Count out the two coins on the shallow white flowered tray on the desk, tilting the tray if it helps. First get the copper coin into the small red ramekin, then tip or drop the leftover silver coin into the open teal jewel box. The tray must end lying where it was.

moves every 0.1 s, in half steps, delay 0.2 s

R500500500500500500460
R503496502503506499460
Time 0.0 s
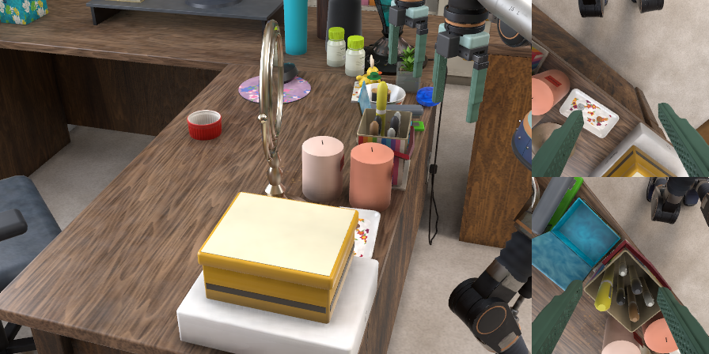C532 R571648596500600499544500410080e602598659 L577634514500600501544500410080e623600465

R510492503507514499460
R516488504510522499463
R521486507512528500500
R523484513512532500500
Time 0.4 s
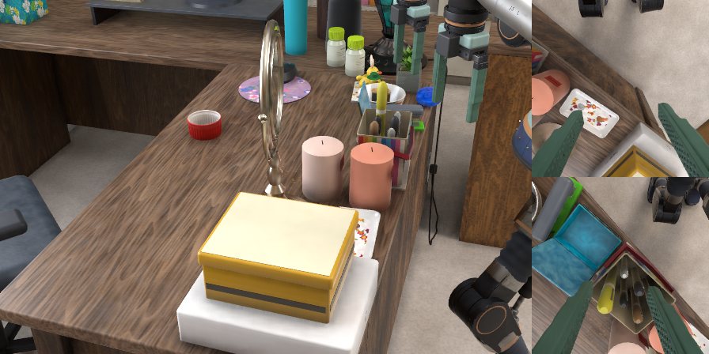C532 R572647596500600503537503407053e603596659 L577634514500600501544500410080e623600465

R524484514510536499500
R527488517506536501500
R528488520504536505500
R527490522498536503500e534512521
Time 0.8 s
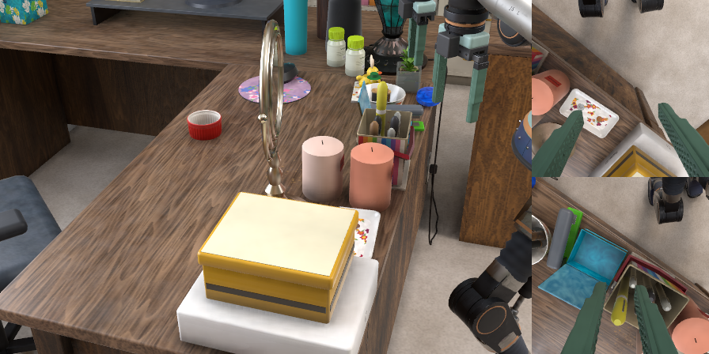C532 R577644599502599510513510401030e606590657 L577634514500600501544500410080e623600465

R526492524493534505500e547522531
R523494524484530507500e558534535
R520498521480524507500e567538536
R515500513475518509500e575540531
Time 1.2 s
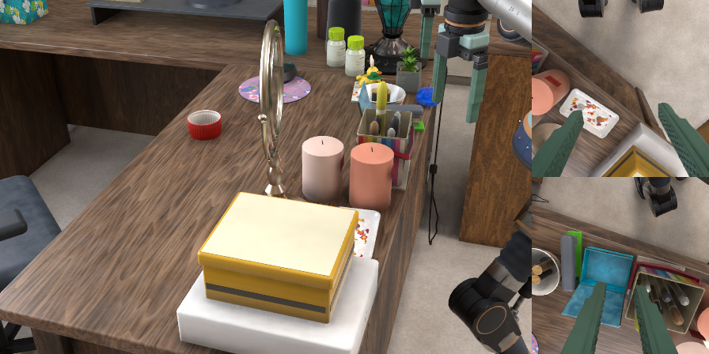C532 R583642604500600506486506401030e613593662 L577634514500600501544500410080e623600465

R509500505470514508500e579536524
R503502499467512506500
R496506495465508505500
R492510489465504505500
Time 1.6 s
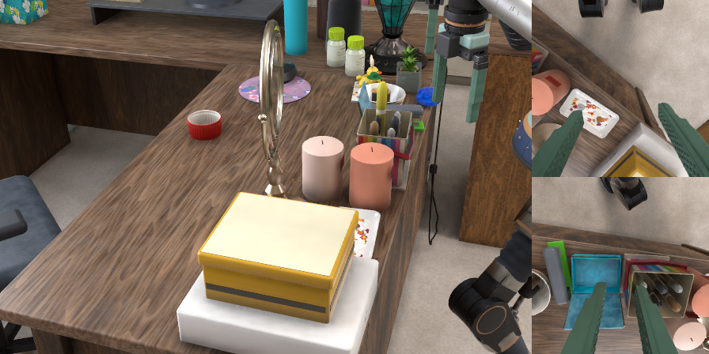C532 R586642606494599485474484405030e629601668 L577634514500600501544500410080e623600465

R489512482465502505500
R484514475466500504500
R481516469464498503500
R477518459464496503500
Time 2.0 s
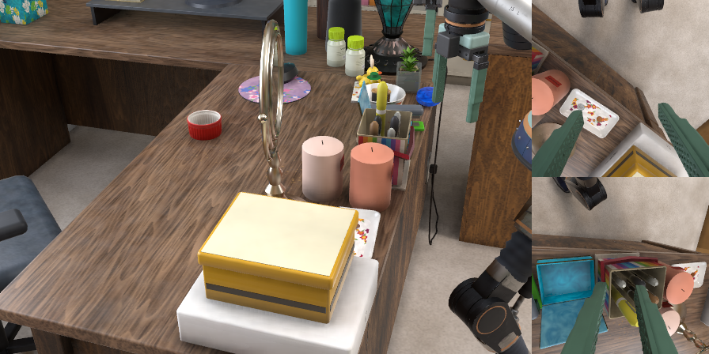C532 R584644603490591459472458414030e642609670 L577634514500600501544500410080e623600465

R471518449463494500500
R465518436465492497500
R457516425466490495500
R450514417472488493500
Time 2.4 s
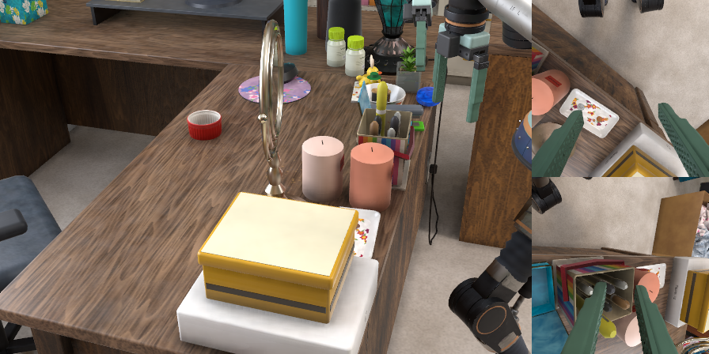C532 R578648593492576436475436427030e642615671 L577634514500600501544500410080e623600465

R448512413480488491500
R445512410486490488500
R446512412492492486500
R447514411499494486500
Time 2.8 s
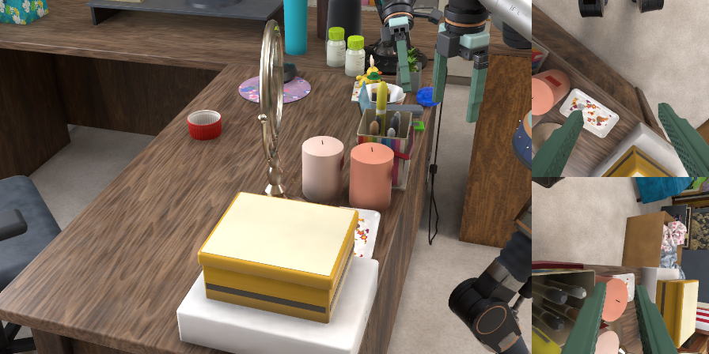C532 R567651575503563422476425438030e621619671 L577634514500600501544500410080e623600465

R449522412505496487500
R451526413510500487500
R451532413517502486500
R455536417523506488500e413518410
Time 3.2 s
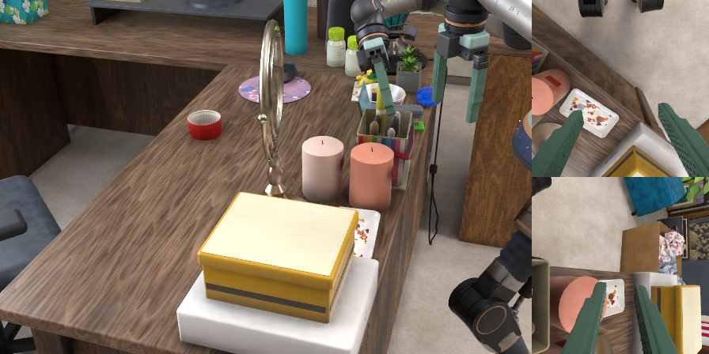C532 R556655555514562423471428437030e594625660 L577634514500600501544500410080e623600465

R458540416529510489500e421506400
R462542426532512493500e432496397
R466544437535512495500
R471544449536512497500
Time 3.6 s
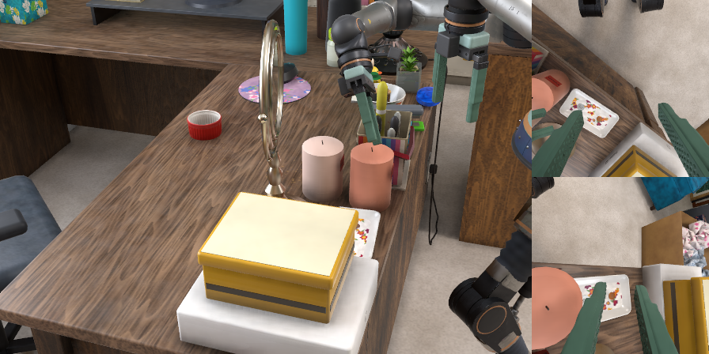C532 R546663537518574435462444427030e574630639 L577634514500600501544500410080e623600465

R476544457534512501500
R480546461536512502500
R481546469535514503500
R483546472536514506500
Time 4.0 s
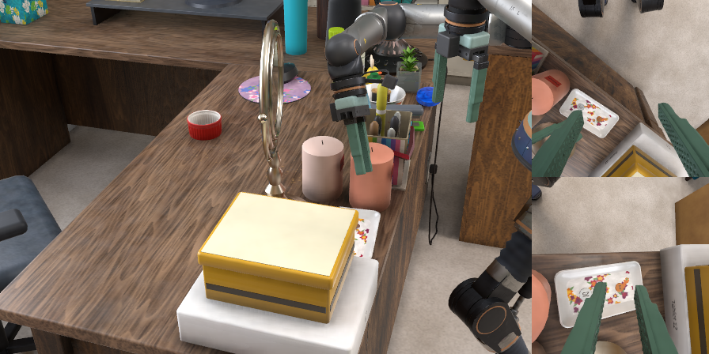C532 R541673526515588455454466418030e564628619 L577634514500600501544500410080e623600465

R486548476535512508500
R487548479534512510500
R487552481532512509500
R490552485529512509500
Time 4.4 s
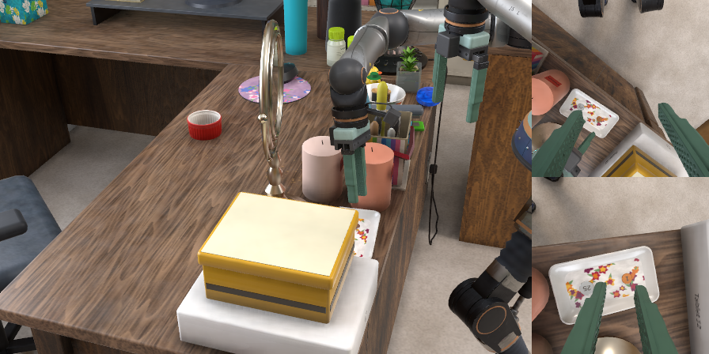C532 R537684520508597479447486416030e561626600 L577634514500600501544500410080e623601465

R492546489523508508500
R495534493515504506500
R497518496507502504500
hold
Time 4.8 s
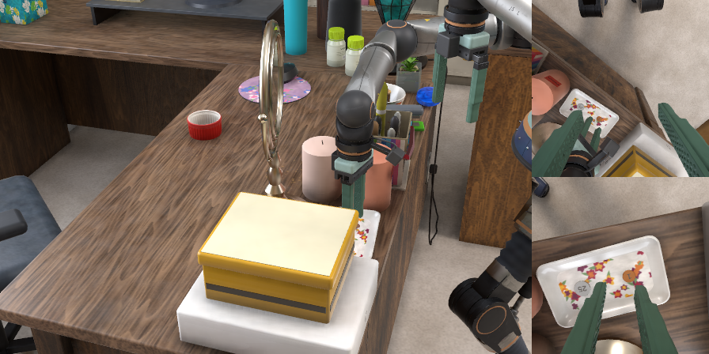C532 R535694517501600498441499419030e563628584 L577634514500600501544500410080e623601465

hold
hold
R497508498500508500500
R494516494500518500500
R493524492500524500500
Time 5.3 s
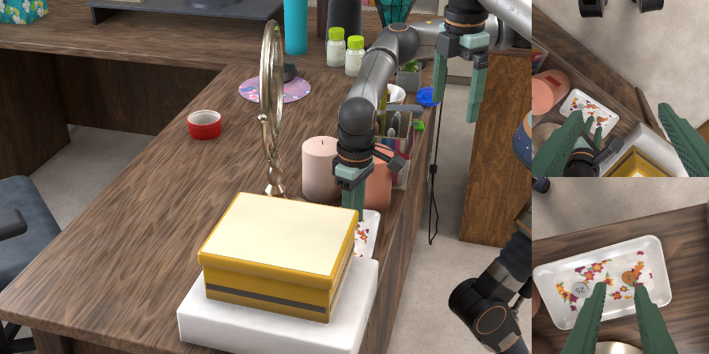C532 R535695517500600500441500419030e563628582 L577634514500600501544500410080e623601465

R492528489500526500500
R495536493500520500500
R497540496500510500500
R498536499500504500500
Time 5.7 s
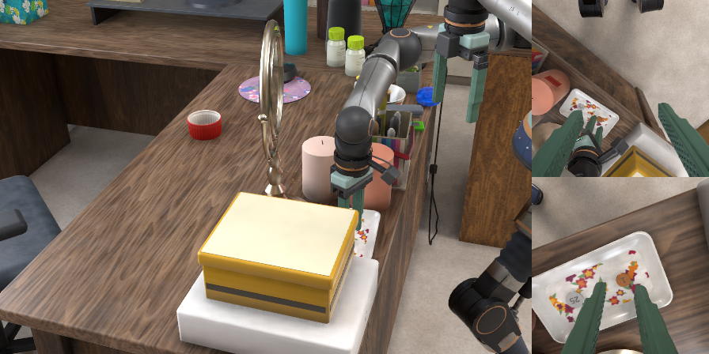C532 R533700515500600500429500430030e564631578 L577634514500600501544500410080e623601465

R500526500
R500514500
R500510500
hold
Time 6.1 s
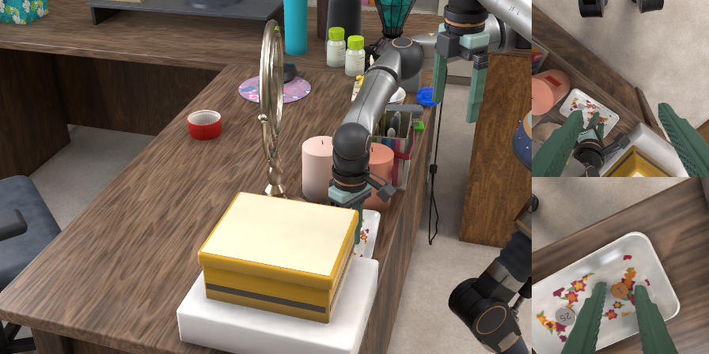C532 R533707514500600500425500434029e565635576 L577634514500600501544500410080e623601465

hold
R500504500
R500500500501500498495
hold
R502500501500500500495
R503500499500500500495
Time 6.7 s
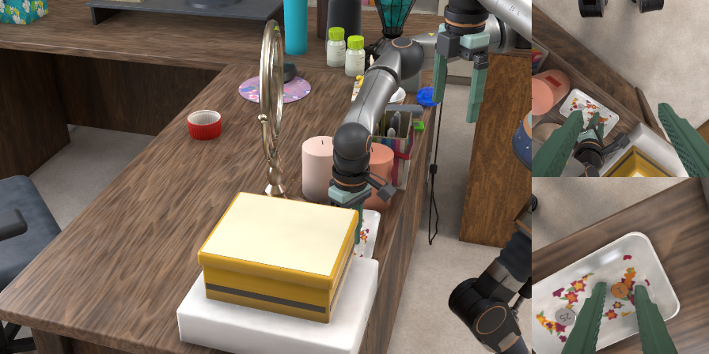C532 R532707514500600500425500434026e565635577 L577634514500600501544500410080e623601465

R500500500500500500495
R500500500500498500495
hold
R500500500500500500495
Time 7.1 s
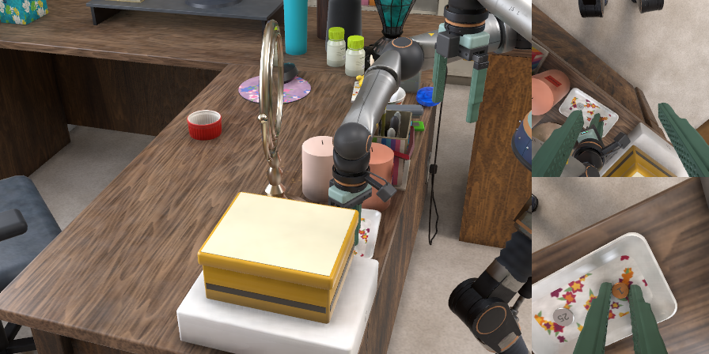C532 R533707514500600500425500434018e565635577 L577634514500600501544500410080e623601465

R500496500
R500476500
R498454499
R498448499
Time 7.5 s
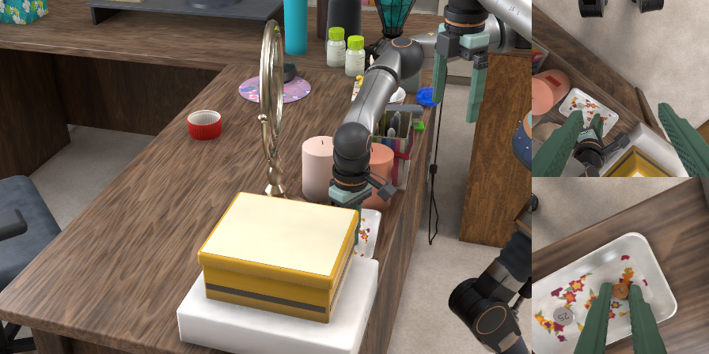C532 R533706514500600500425500433018e565634577 L577634514500600501544500410080e623601465

R500454500
R499472502
hold
R500500500
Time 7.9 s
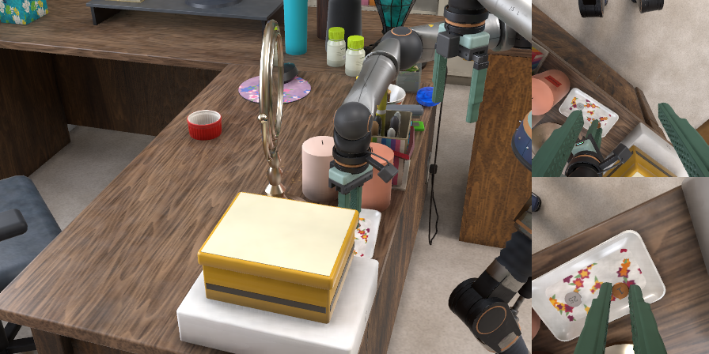C532 R533696514500600500425500433018e564629578 L577634514500600501544500410080e623601465

hold
R499498502500502500500
R495488513496508503500
R489474528491516504500
R482460540486524504500
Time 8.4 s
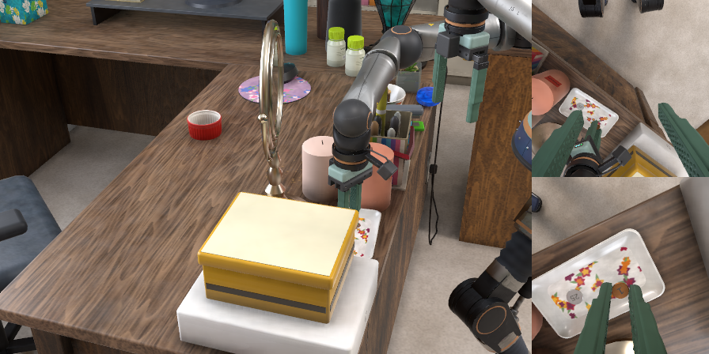C532 R532695515500600500424500435018e564629578 L577634514500600501544500410080e623601465

R479452550484530505500
R479452554483532506500
R479450554483534506500
R478452556483534506500e505476581
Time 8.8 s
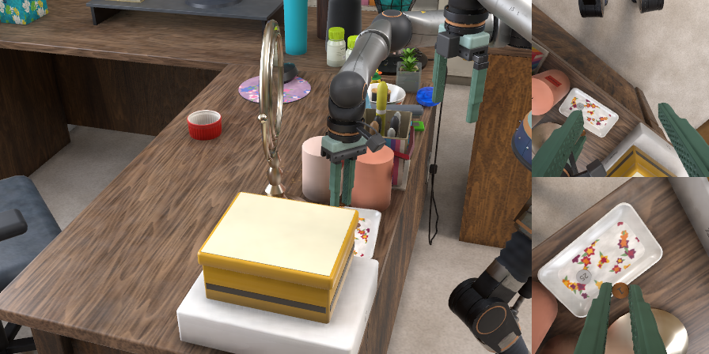C532 R528686524494599489414490451018e561625593 L577634514500600501544500410080e623601465

R479454554483532506500
R478454559482532508500
R479458557483532509500
R478460559484532507500
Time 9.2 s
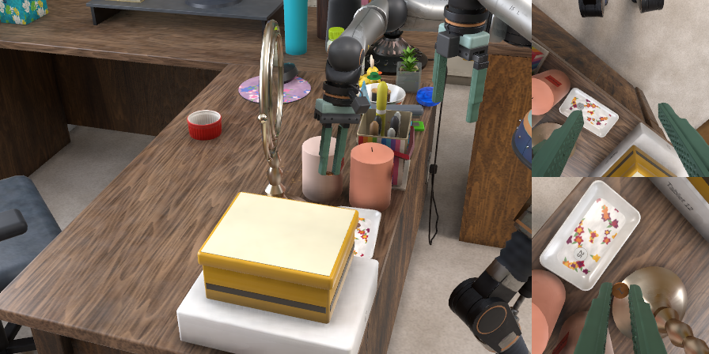C532 R524675536485596478405480476018e562621612 L577634514500600501544501410080e623600465

R477466561484532507500
R474474566483532509500
R474480570483532509500
R473488572486532508500
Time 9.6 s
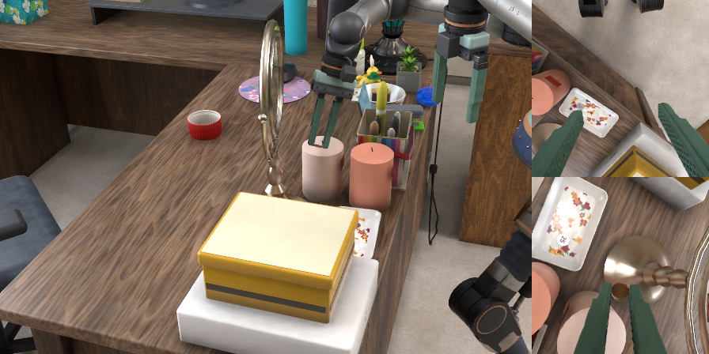C532 R519667550473592471404472503018e567620628 L577634514500600501544501410080e623600465

R472494574485532510500
R468500574485532510500
R463504573485532510500
R459508573485532510500
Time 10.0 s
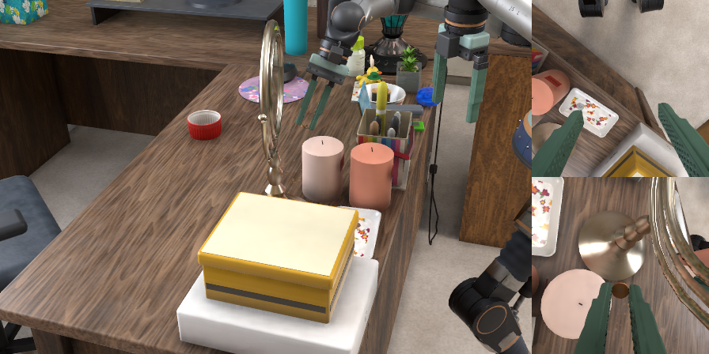C532 R513665566459586469410467530018e575621642 L577634514500600501544500410080e623600465

R455510569486532513500
R449514570486534513500
R447514569487534511500
R445516570487532511500
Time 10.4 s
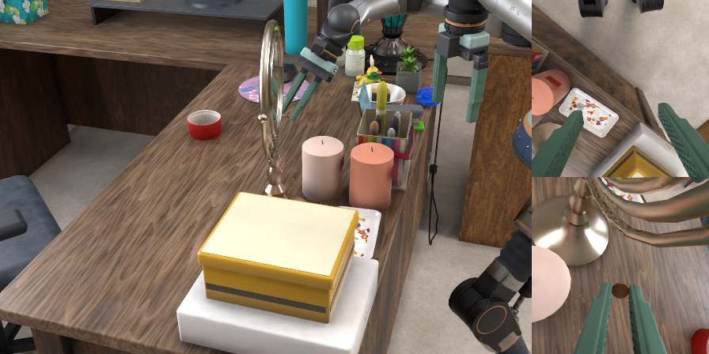C532 R503667582444578472424465554018e583624651 L577634514500600501544500410080e623600465

R441518568487532511500
R439518567487534511500
R439518567486534513500
R438520566486534513500
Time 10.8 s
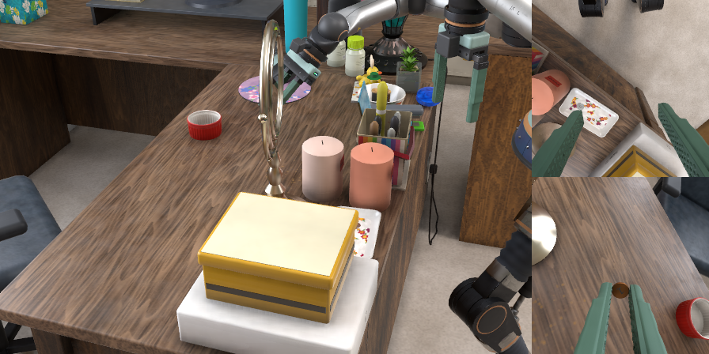C532 R491670597433571479442467575018e586626654 L577634514500600501544500410080e623600465

R437520568487534511500e485502489
R437520568487534511500
R438516566487532511500
R440520565487532511500
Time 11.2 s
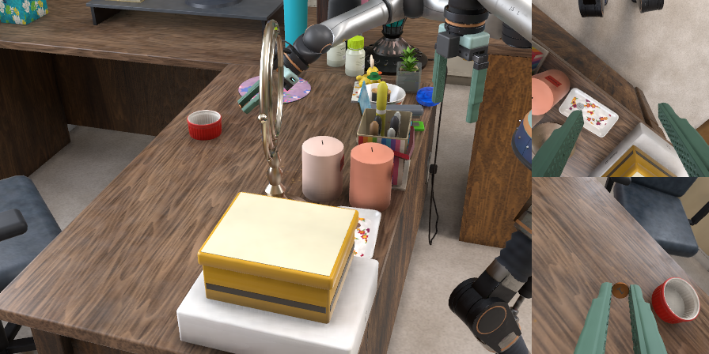C532 R477675612423563491467472590018e585627653 L577634514500600501544500410080e623600465

R440520565486534513500
R443522564486534513500
R445524565486534513500
R449524563486534513500
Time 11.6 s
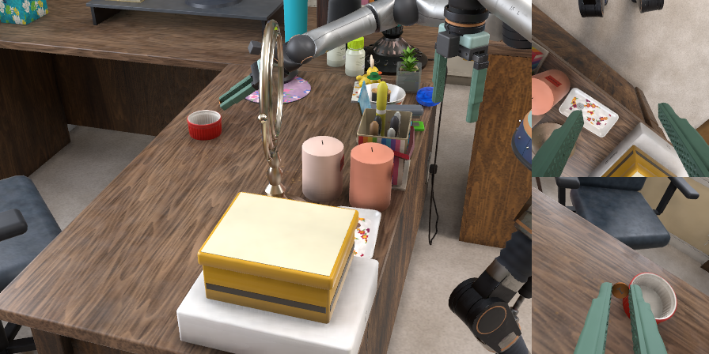C532 R464679626417556504492481598018e580630648 L577634514500600501544500410080e623600465

R453528559487532511500
R465528547490526510500
R476526535493520508500
R487516518
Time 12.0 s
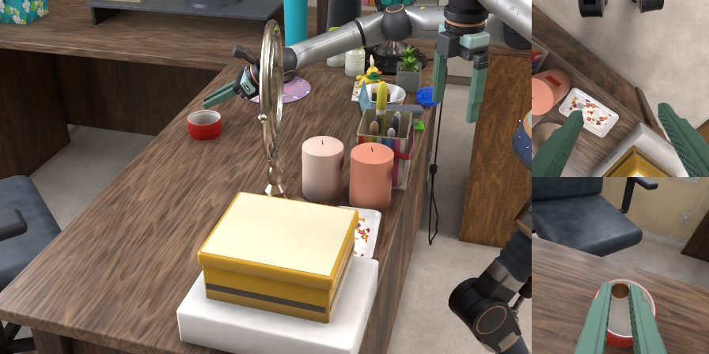C532 R453685640416550519517491598018e573636637 L577634514500600501544500410080e623600465

R495504504499504502500
hold
hold
R503520499
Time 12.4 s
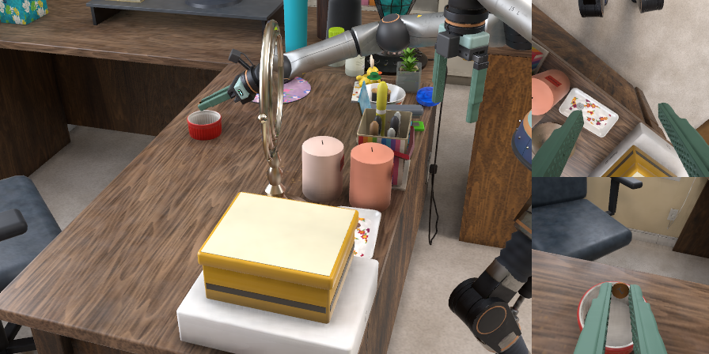C532 R451687643416548523524494597018e570640630 L577634514500600501544500410080e623600465

R505536498
R504542497
R501536498498500499514
R500522500500500500510
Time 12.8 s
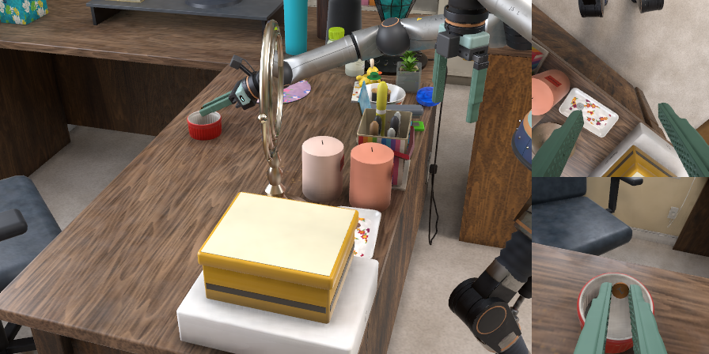C532 R451692643416548523524494597018e570642629 L577634514500600501544500410080e623600465

hold
hold
hold
hold
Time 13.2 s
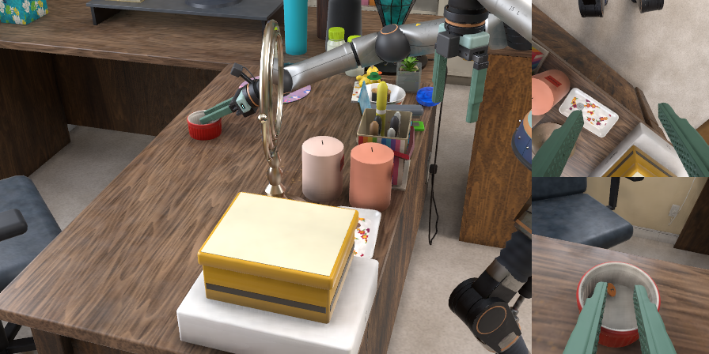C532 R451696643416548523524494597028e569645626 L577634514500600501544500410080e623600465

hold
hold
R500472500500498500500
R502446497501496498500
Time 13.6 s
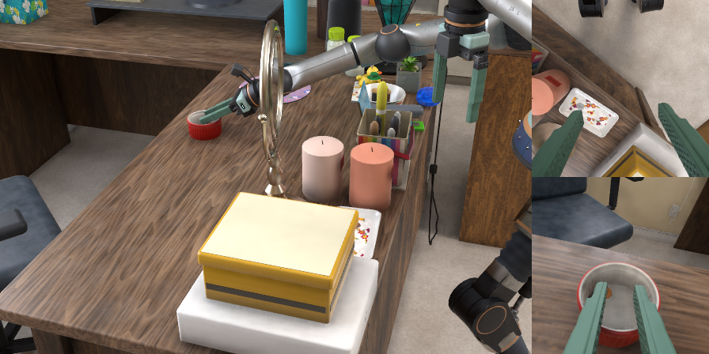C532 R451696643416548523524494597028e569645626 L577634514500600501544500410080e623600465

R514440478503484495500e519452559
R529446452506472494500
R543458439508468491500
R551466430507466488507
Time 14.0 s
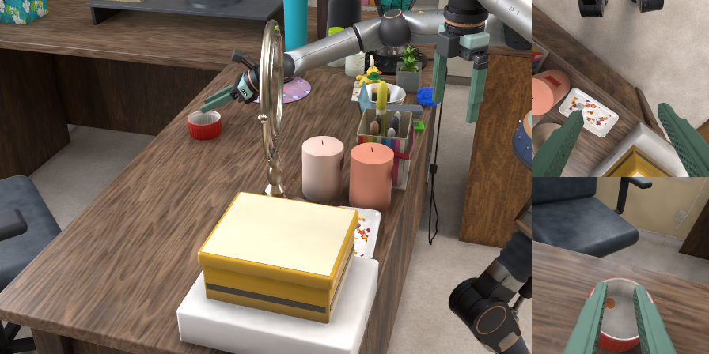C532 R453686639415550517515492599028e572638634 L577634514500600501544500410080e623600465

R557472424505464487500
R564474419505464487500
R571474418504466484500
R574474418504468484500
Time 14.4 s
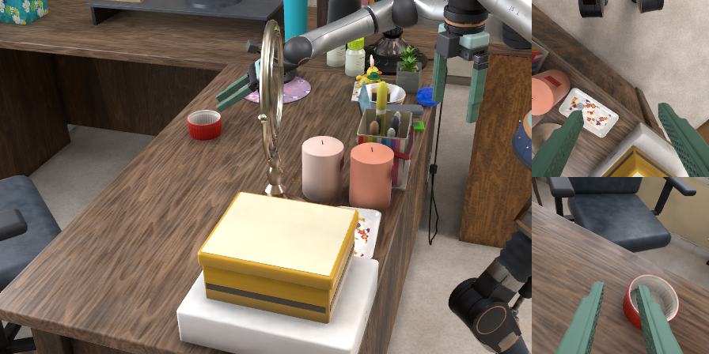C532 R465678624417556499489487599035e579631647 L577634514500600501544500410080e623601465

R575476420504468484500
R576478421503470483500
R577476417503470483500
R576478419505470482500
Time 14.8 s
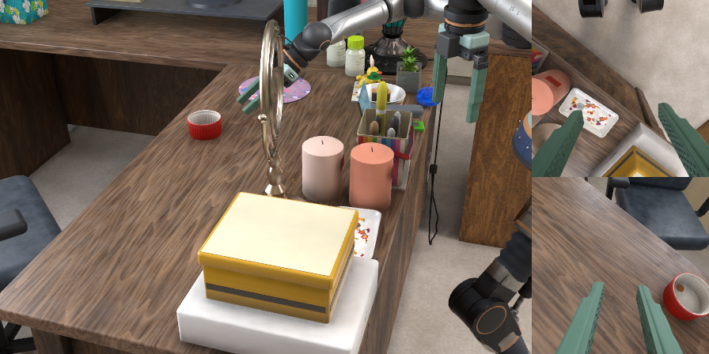C532 R481673607426565482465486593035e585627653 L577634514500600501544500410080e623601465

R570480416505472482500e492486493 Le500500500
R569484410506472481500
R565486406507474479500
R560490405510476478500
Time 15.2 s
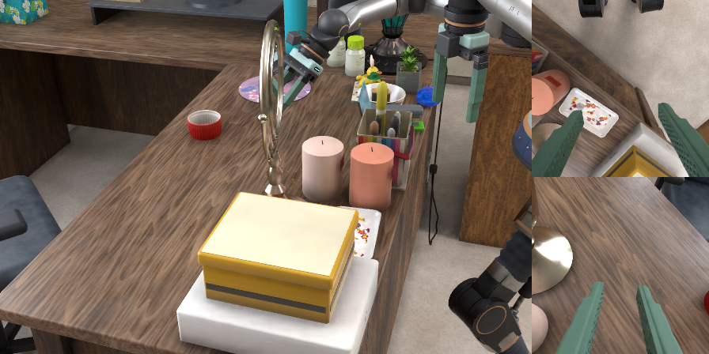C532 R497668589440575471445488583035e587625654 L577634514500600501544500410080e623600465

R554492404512476479500
R550498407513476477500
R550504402514476478500e446482424
R546512406518480480500e450478417
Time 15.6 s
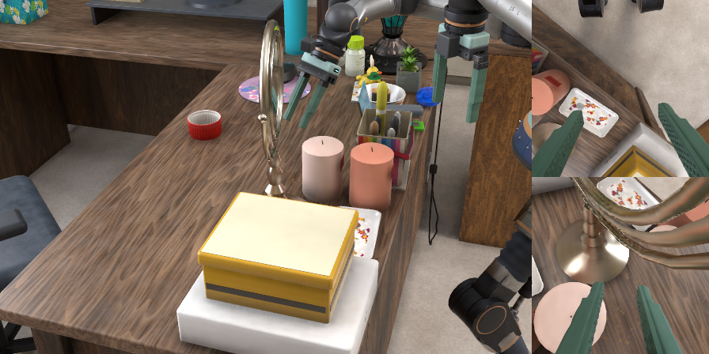C532 R510666568459585468429492570035e578623646 L577634514500600501544500410080e623601465

R548524410521480480500
R551536418522480478500
R555552430523482479500
R556566445525484480500
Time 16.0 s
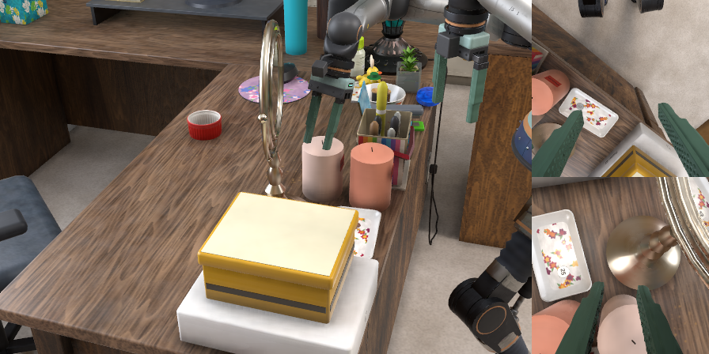C532 R521670548478594476418495556035e568620628 L577634514500600501544500410080e623601465

R555576455524486481500
R551578462523486483500
R539566471519490487500
R525554480514492492500
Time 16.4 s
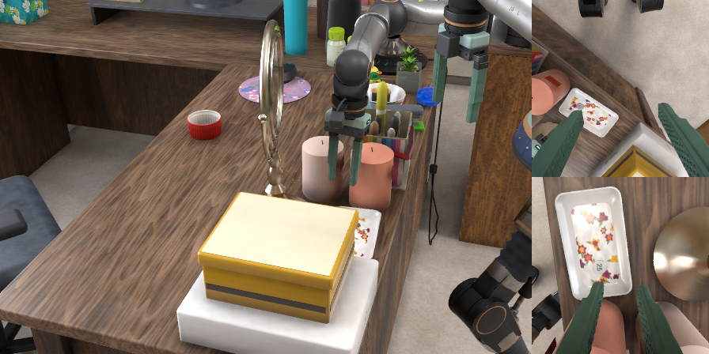C532 R533685536495600492411499546035e562622609 L577634514500600501544500410080e623601465

R509528492
hold
hold
hold
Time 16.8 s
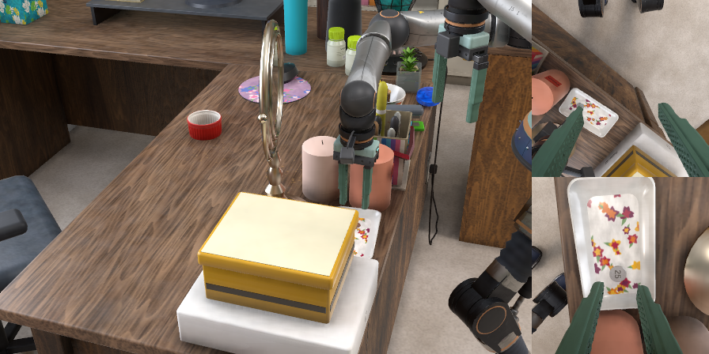C532 R537694532500600501409500541035e561627598 L577634514500600501544500410080e623601465

hold
R503522499
R505546498
R505552498
R501544498
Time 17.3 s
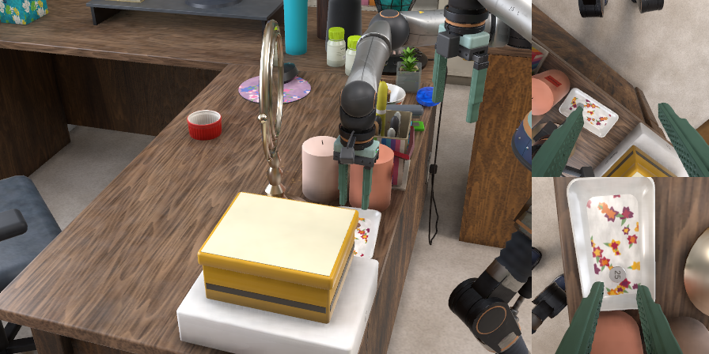C532 R537696532500600500409500541035e561628599 L577634514500600501544500410080e623601465

R500536500
R500526500
R500514500
R500506500
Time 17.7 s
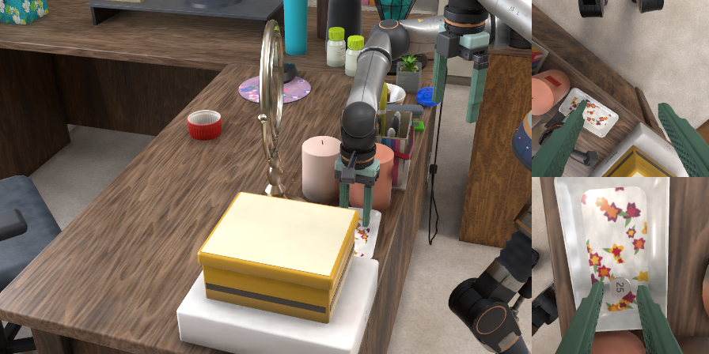C532 R538706532500600501409500541035e562632598 L577634514500600501544500410080e623601465

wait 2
R500504500
R500502500500500500495
hold
R500502500500500500495
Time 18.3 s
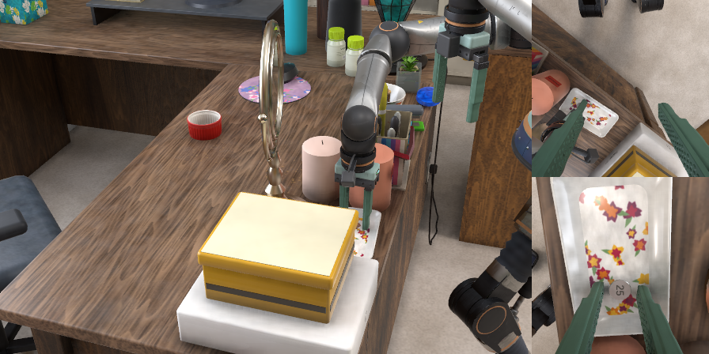C532 R538707532500600500409500541034e562633598 L577634514500600501544500410080e623601465

hold
R500502500500500500495
hold
R500498500
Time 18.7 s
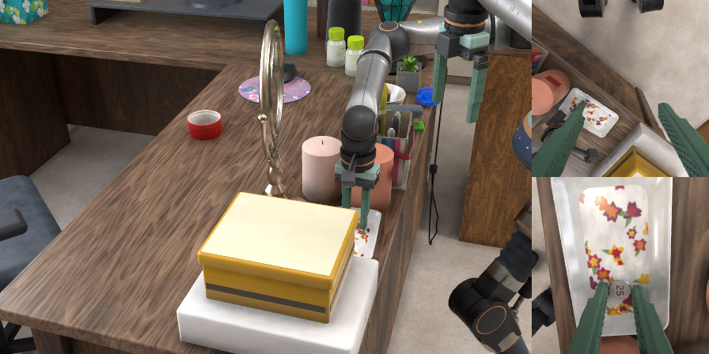C532 R538707532500600500409500541023e562633598 L577634514500600501544500410080e623601465

R500478500
R500454500500500500495
R500446500
R500454500
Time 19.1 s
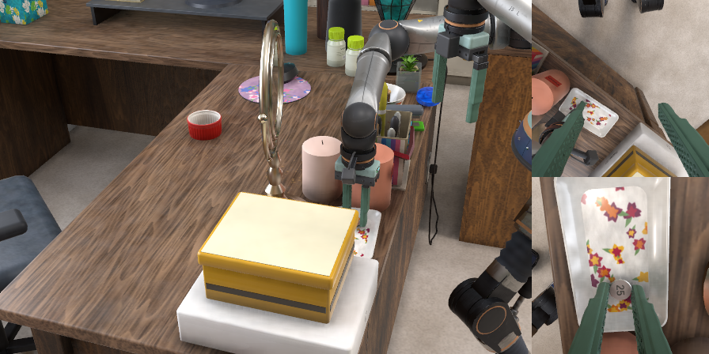C532 R538704532500600500409500541023e562632598 L577634514500600501544500410080e623601465

R498472499
hold
R500500500
hold
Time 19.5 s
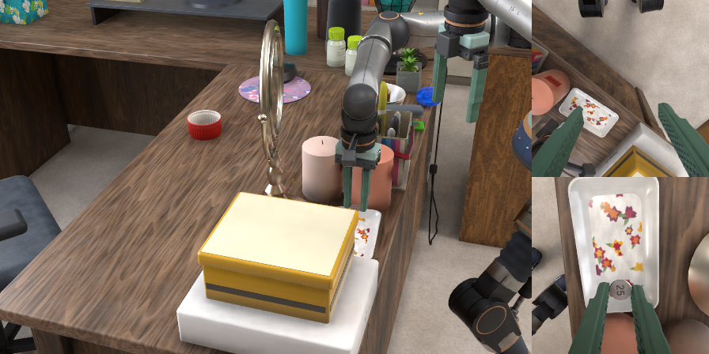C532 R538696532500600500409500541023e561628599 L577634514500600501544500410080e623601465

R500496500
R499472502497504501500
R500444504495510502500
R504420509495514502500
R507404513494516503500
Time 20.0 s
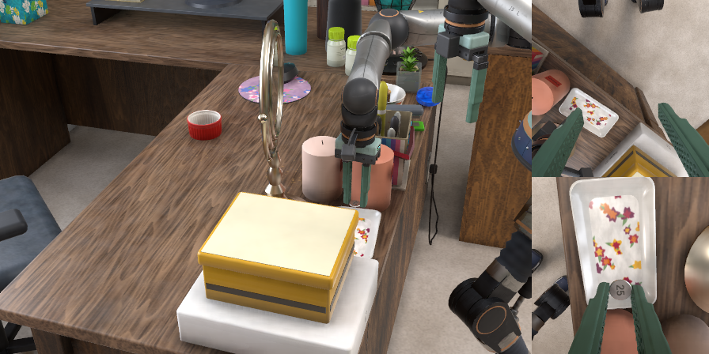C532 R538691532499600499410500543023e561627600 L577634514500600501544500410080e623601465

R516402525492520502500e507454545
R528410541493522501500e512456557
R543430559495522497500
R554448572497522496500
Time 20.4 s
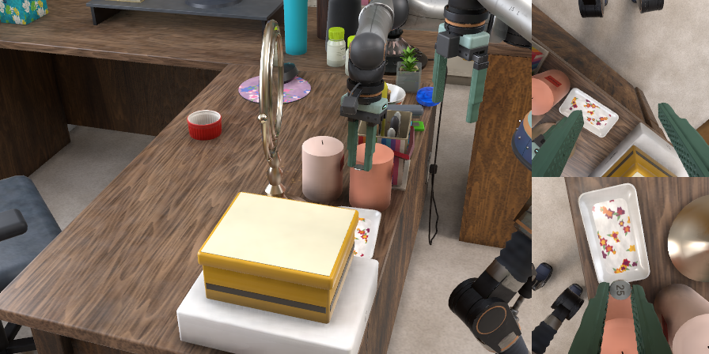C532 R541671537497600493416501555023e562618607 L577634514500600501544500410080e623600465

R559464579497520496500
R561474583498520495500
R563480584498522495500
R563484584498522495500
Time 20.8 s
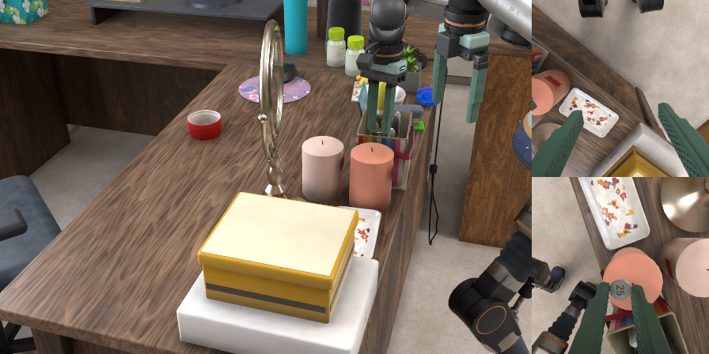C532 R552661553497599490426504568023e567614625 L577634514500600501544500410080e623601465

R564488586498520495500
R562490590498522495500
R555494593498524495500
R547498595497522496500
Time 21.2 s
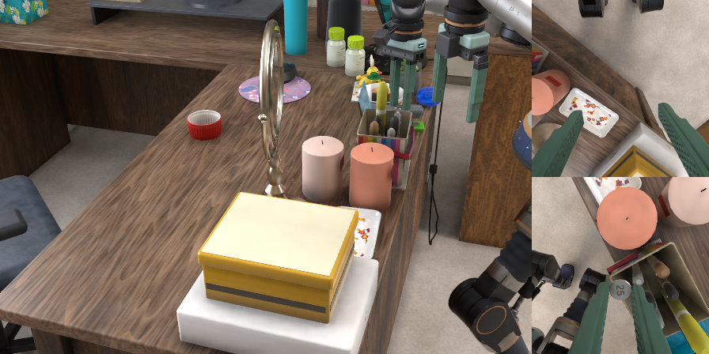C532 R566657571498599488438508578023e577616643 L577634514500600501544500410080e623601465

R533504601497524496500
R517512604499524497500
R506524604501524498500
R499534600500526500500e607542538
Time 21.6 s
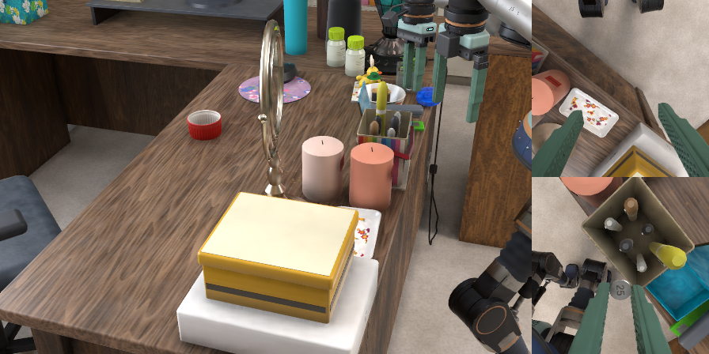C532 R575657592498599486454511588023e597622662 L577634514500600501544500410080e623601465

R490556586499528502500
R484576565500528504500
R483592546500526504500
R483596530500522504500e548510504
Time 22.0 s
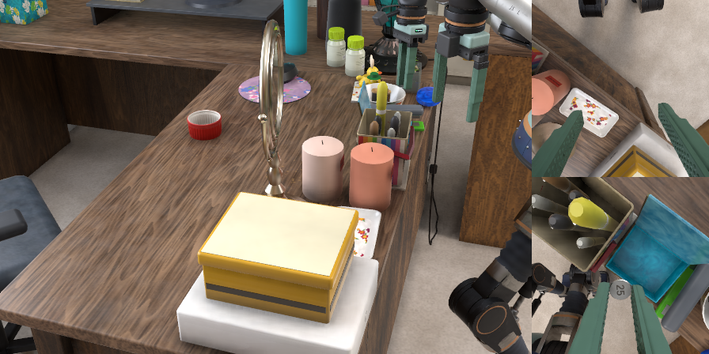C532 R574667612495599485472513595023e620630671 L577634514500600501544500410080e623600465

R487580515502516505500
R493558505502510505500
R499532502
R500512500
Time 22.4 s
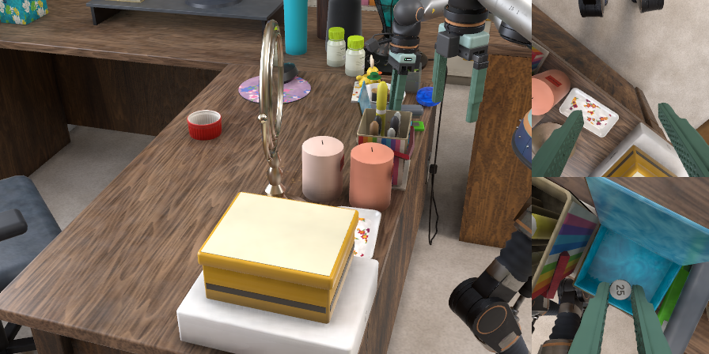C532 R571686618490599487486512598023e631632672 L577634514500600501544500410080e623600465

hold
hold
R500516500
R497536501
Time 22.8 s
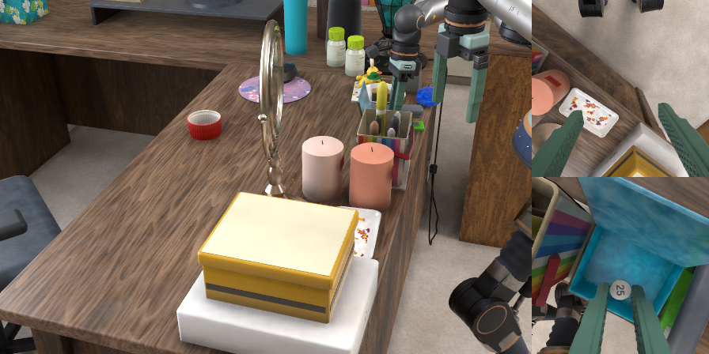C532 R571689618489599487487511599023e632632672 L577634514500600501544500410080e623600465

R497544501
R500546500
R500542500e497504501
R500534500500500500515
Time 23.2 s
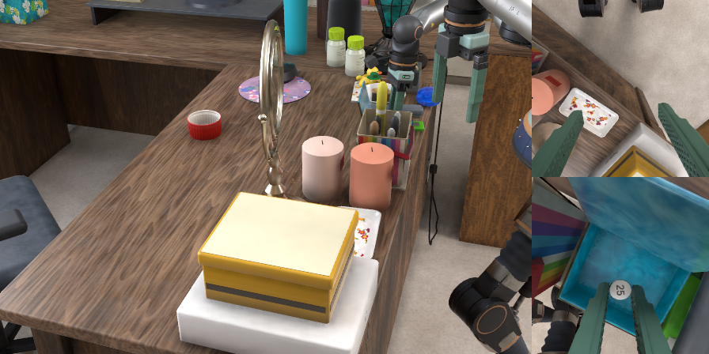C532 R570697618489599487487511599023e631631672 L577634514500600501544500410080e623600465

R500518500500500500510
hold
hold
hold
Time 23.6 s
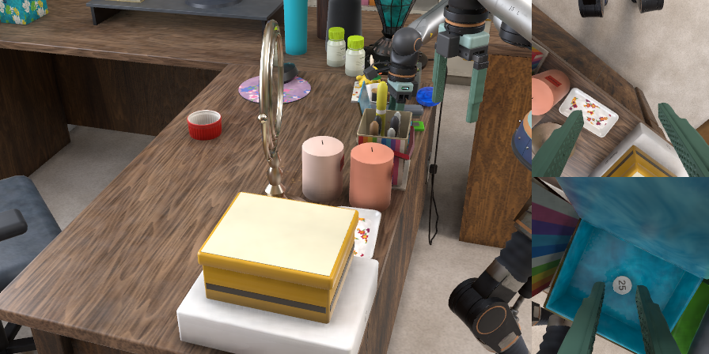C532 R570702618489599487487511599033e630631672 L577634514500600501544500410080e623600465

hold
R500476500
R500450500
R501426498
R504412500500500500522e507510499
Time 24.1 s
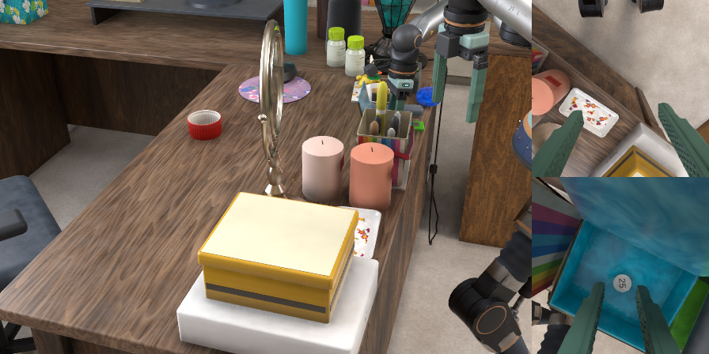C532 R570699618489599487487511599033e630631672 L577634514500600501544500410080e623601465

R511406501e505514498
R515408502
R515428502
R512450502
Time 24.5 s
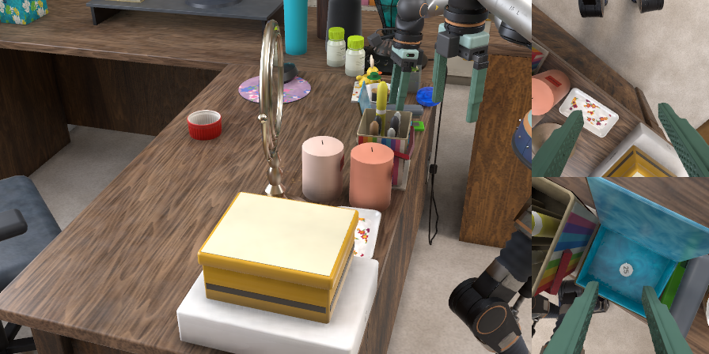C532 R572679618488598487487512599051e632633672 L577634514500600501544500410080e623600465

R506472501
R503492499
hold
hold
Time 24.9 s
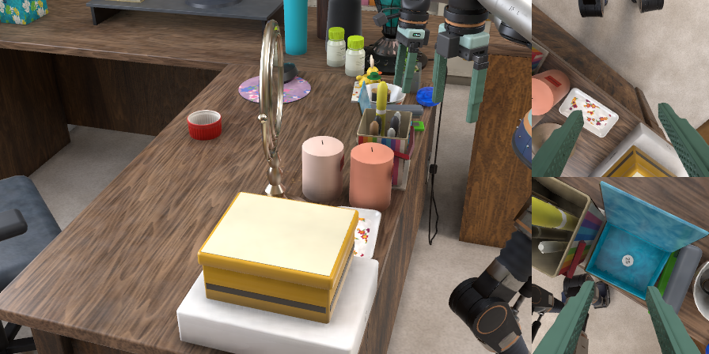C532 R574670619488598487487511599055e632633672 L577634514500600501544500410080e623600465

hold
hold
hold
hold
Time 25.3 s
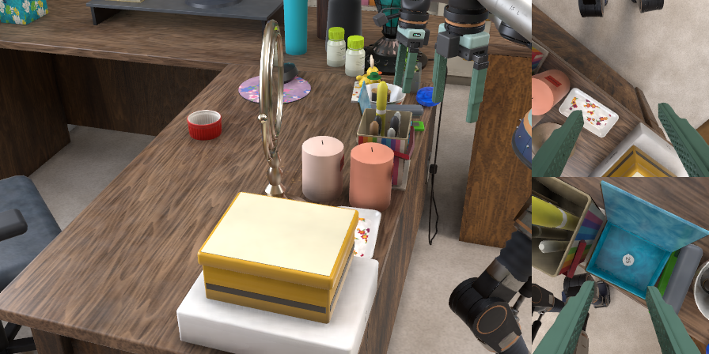C532 R574670618489599487487511598055e632633672 L577634514500600501544500410080e623600465

hold
hold
hold
hold
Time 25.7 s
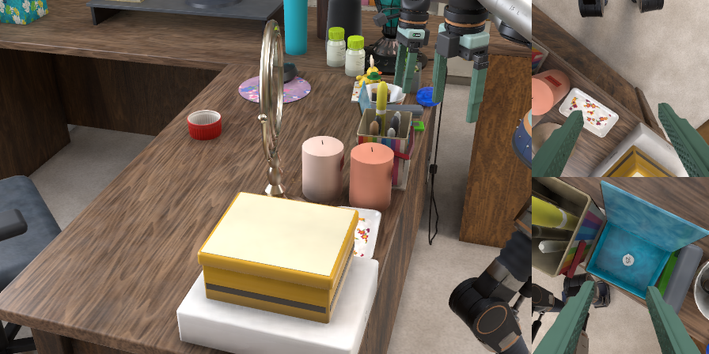C532 R574670618489599487487511598055e632633672 L577634514500600501544500410080e623600465

done
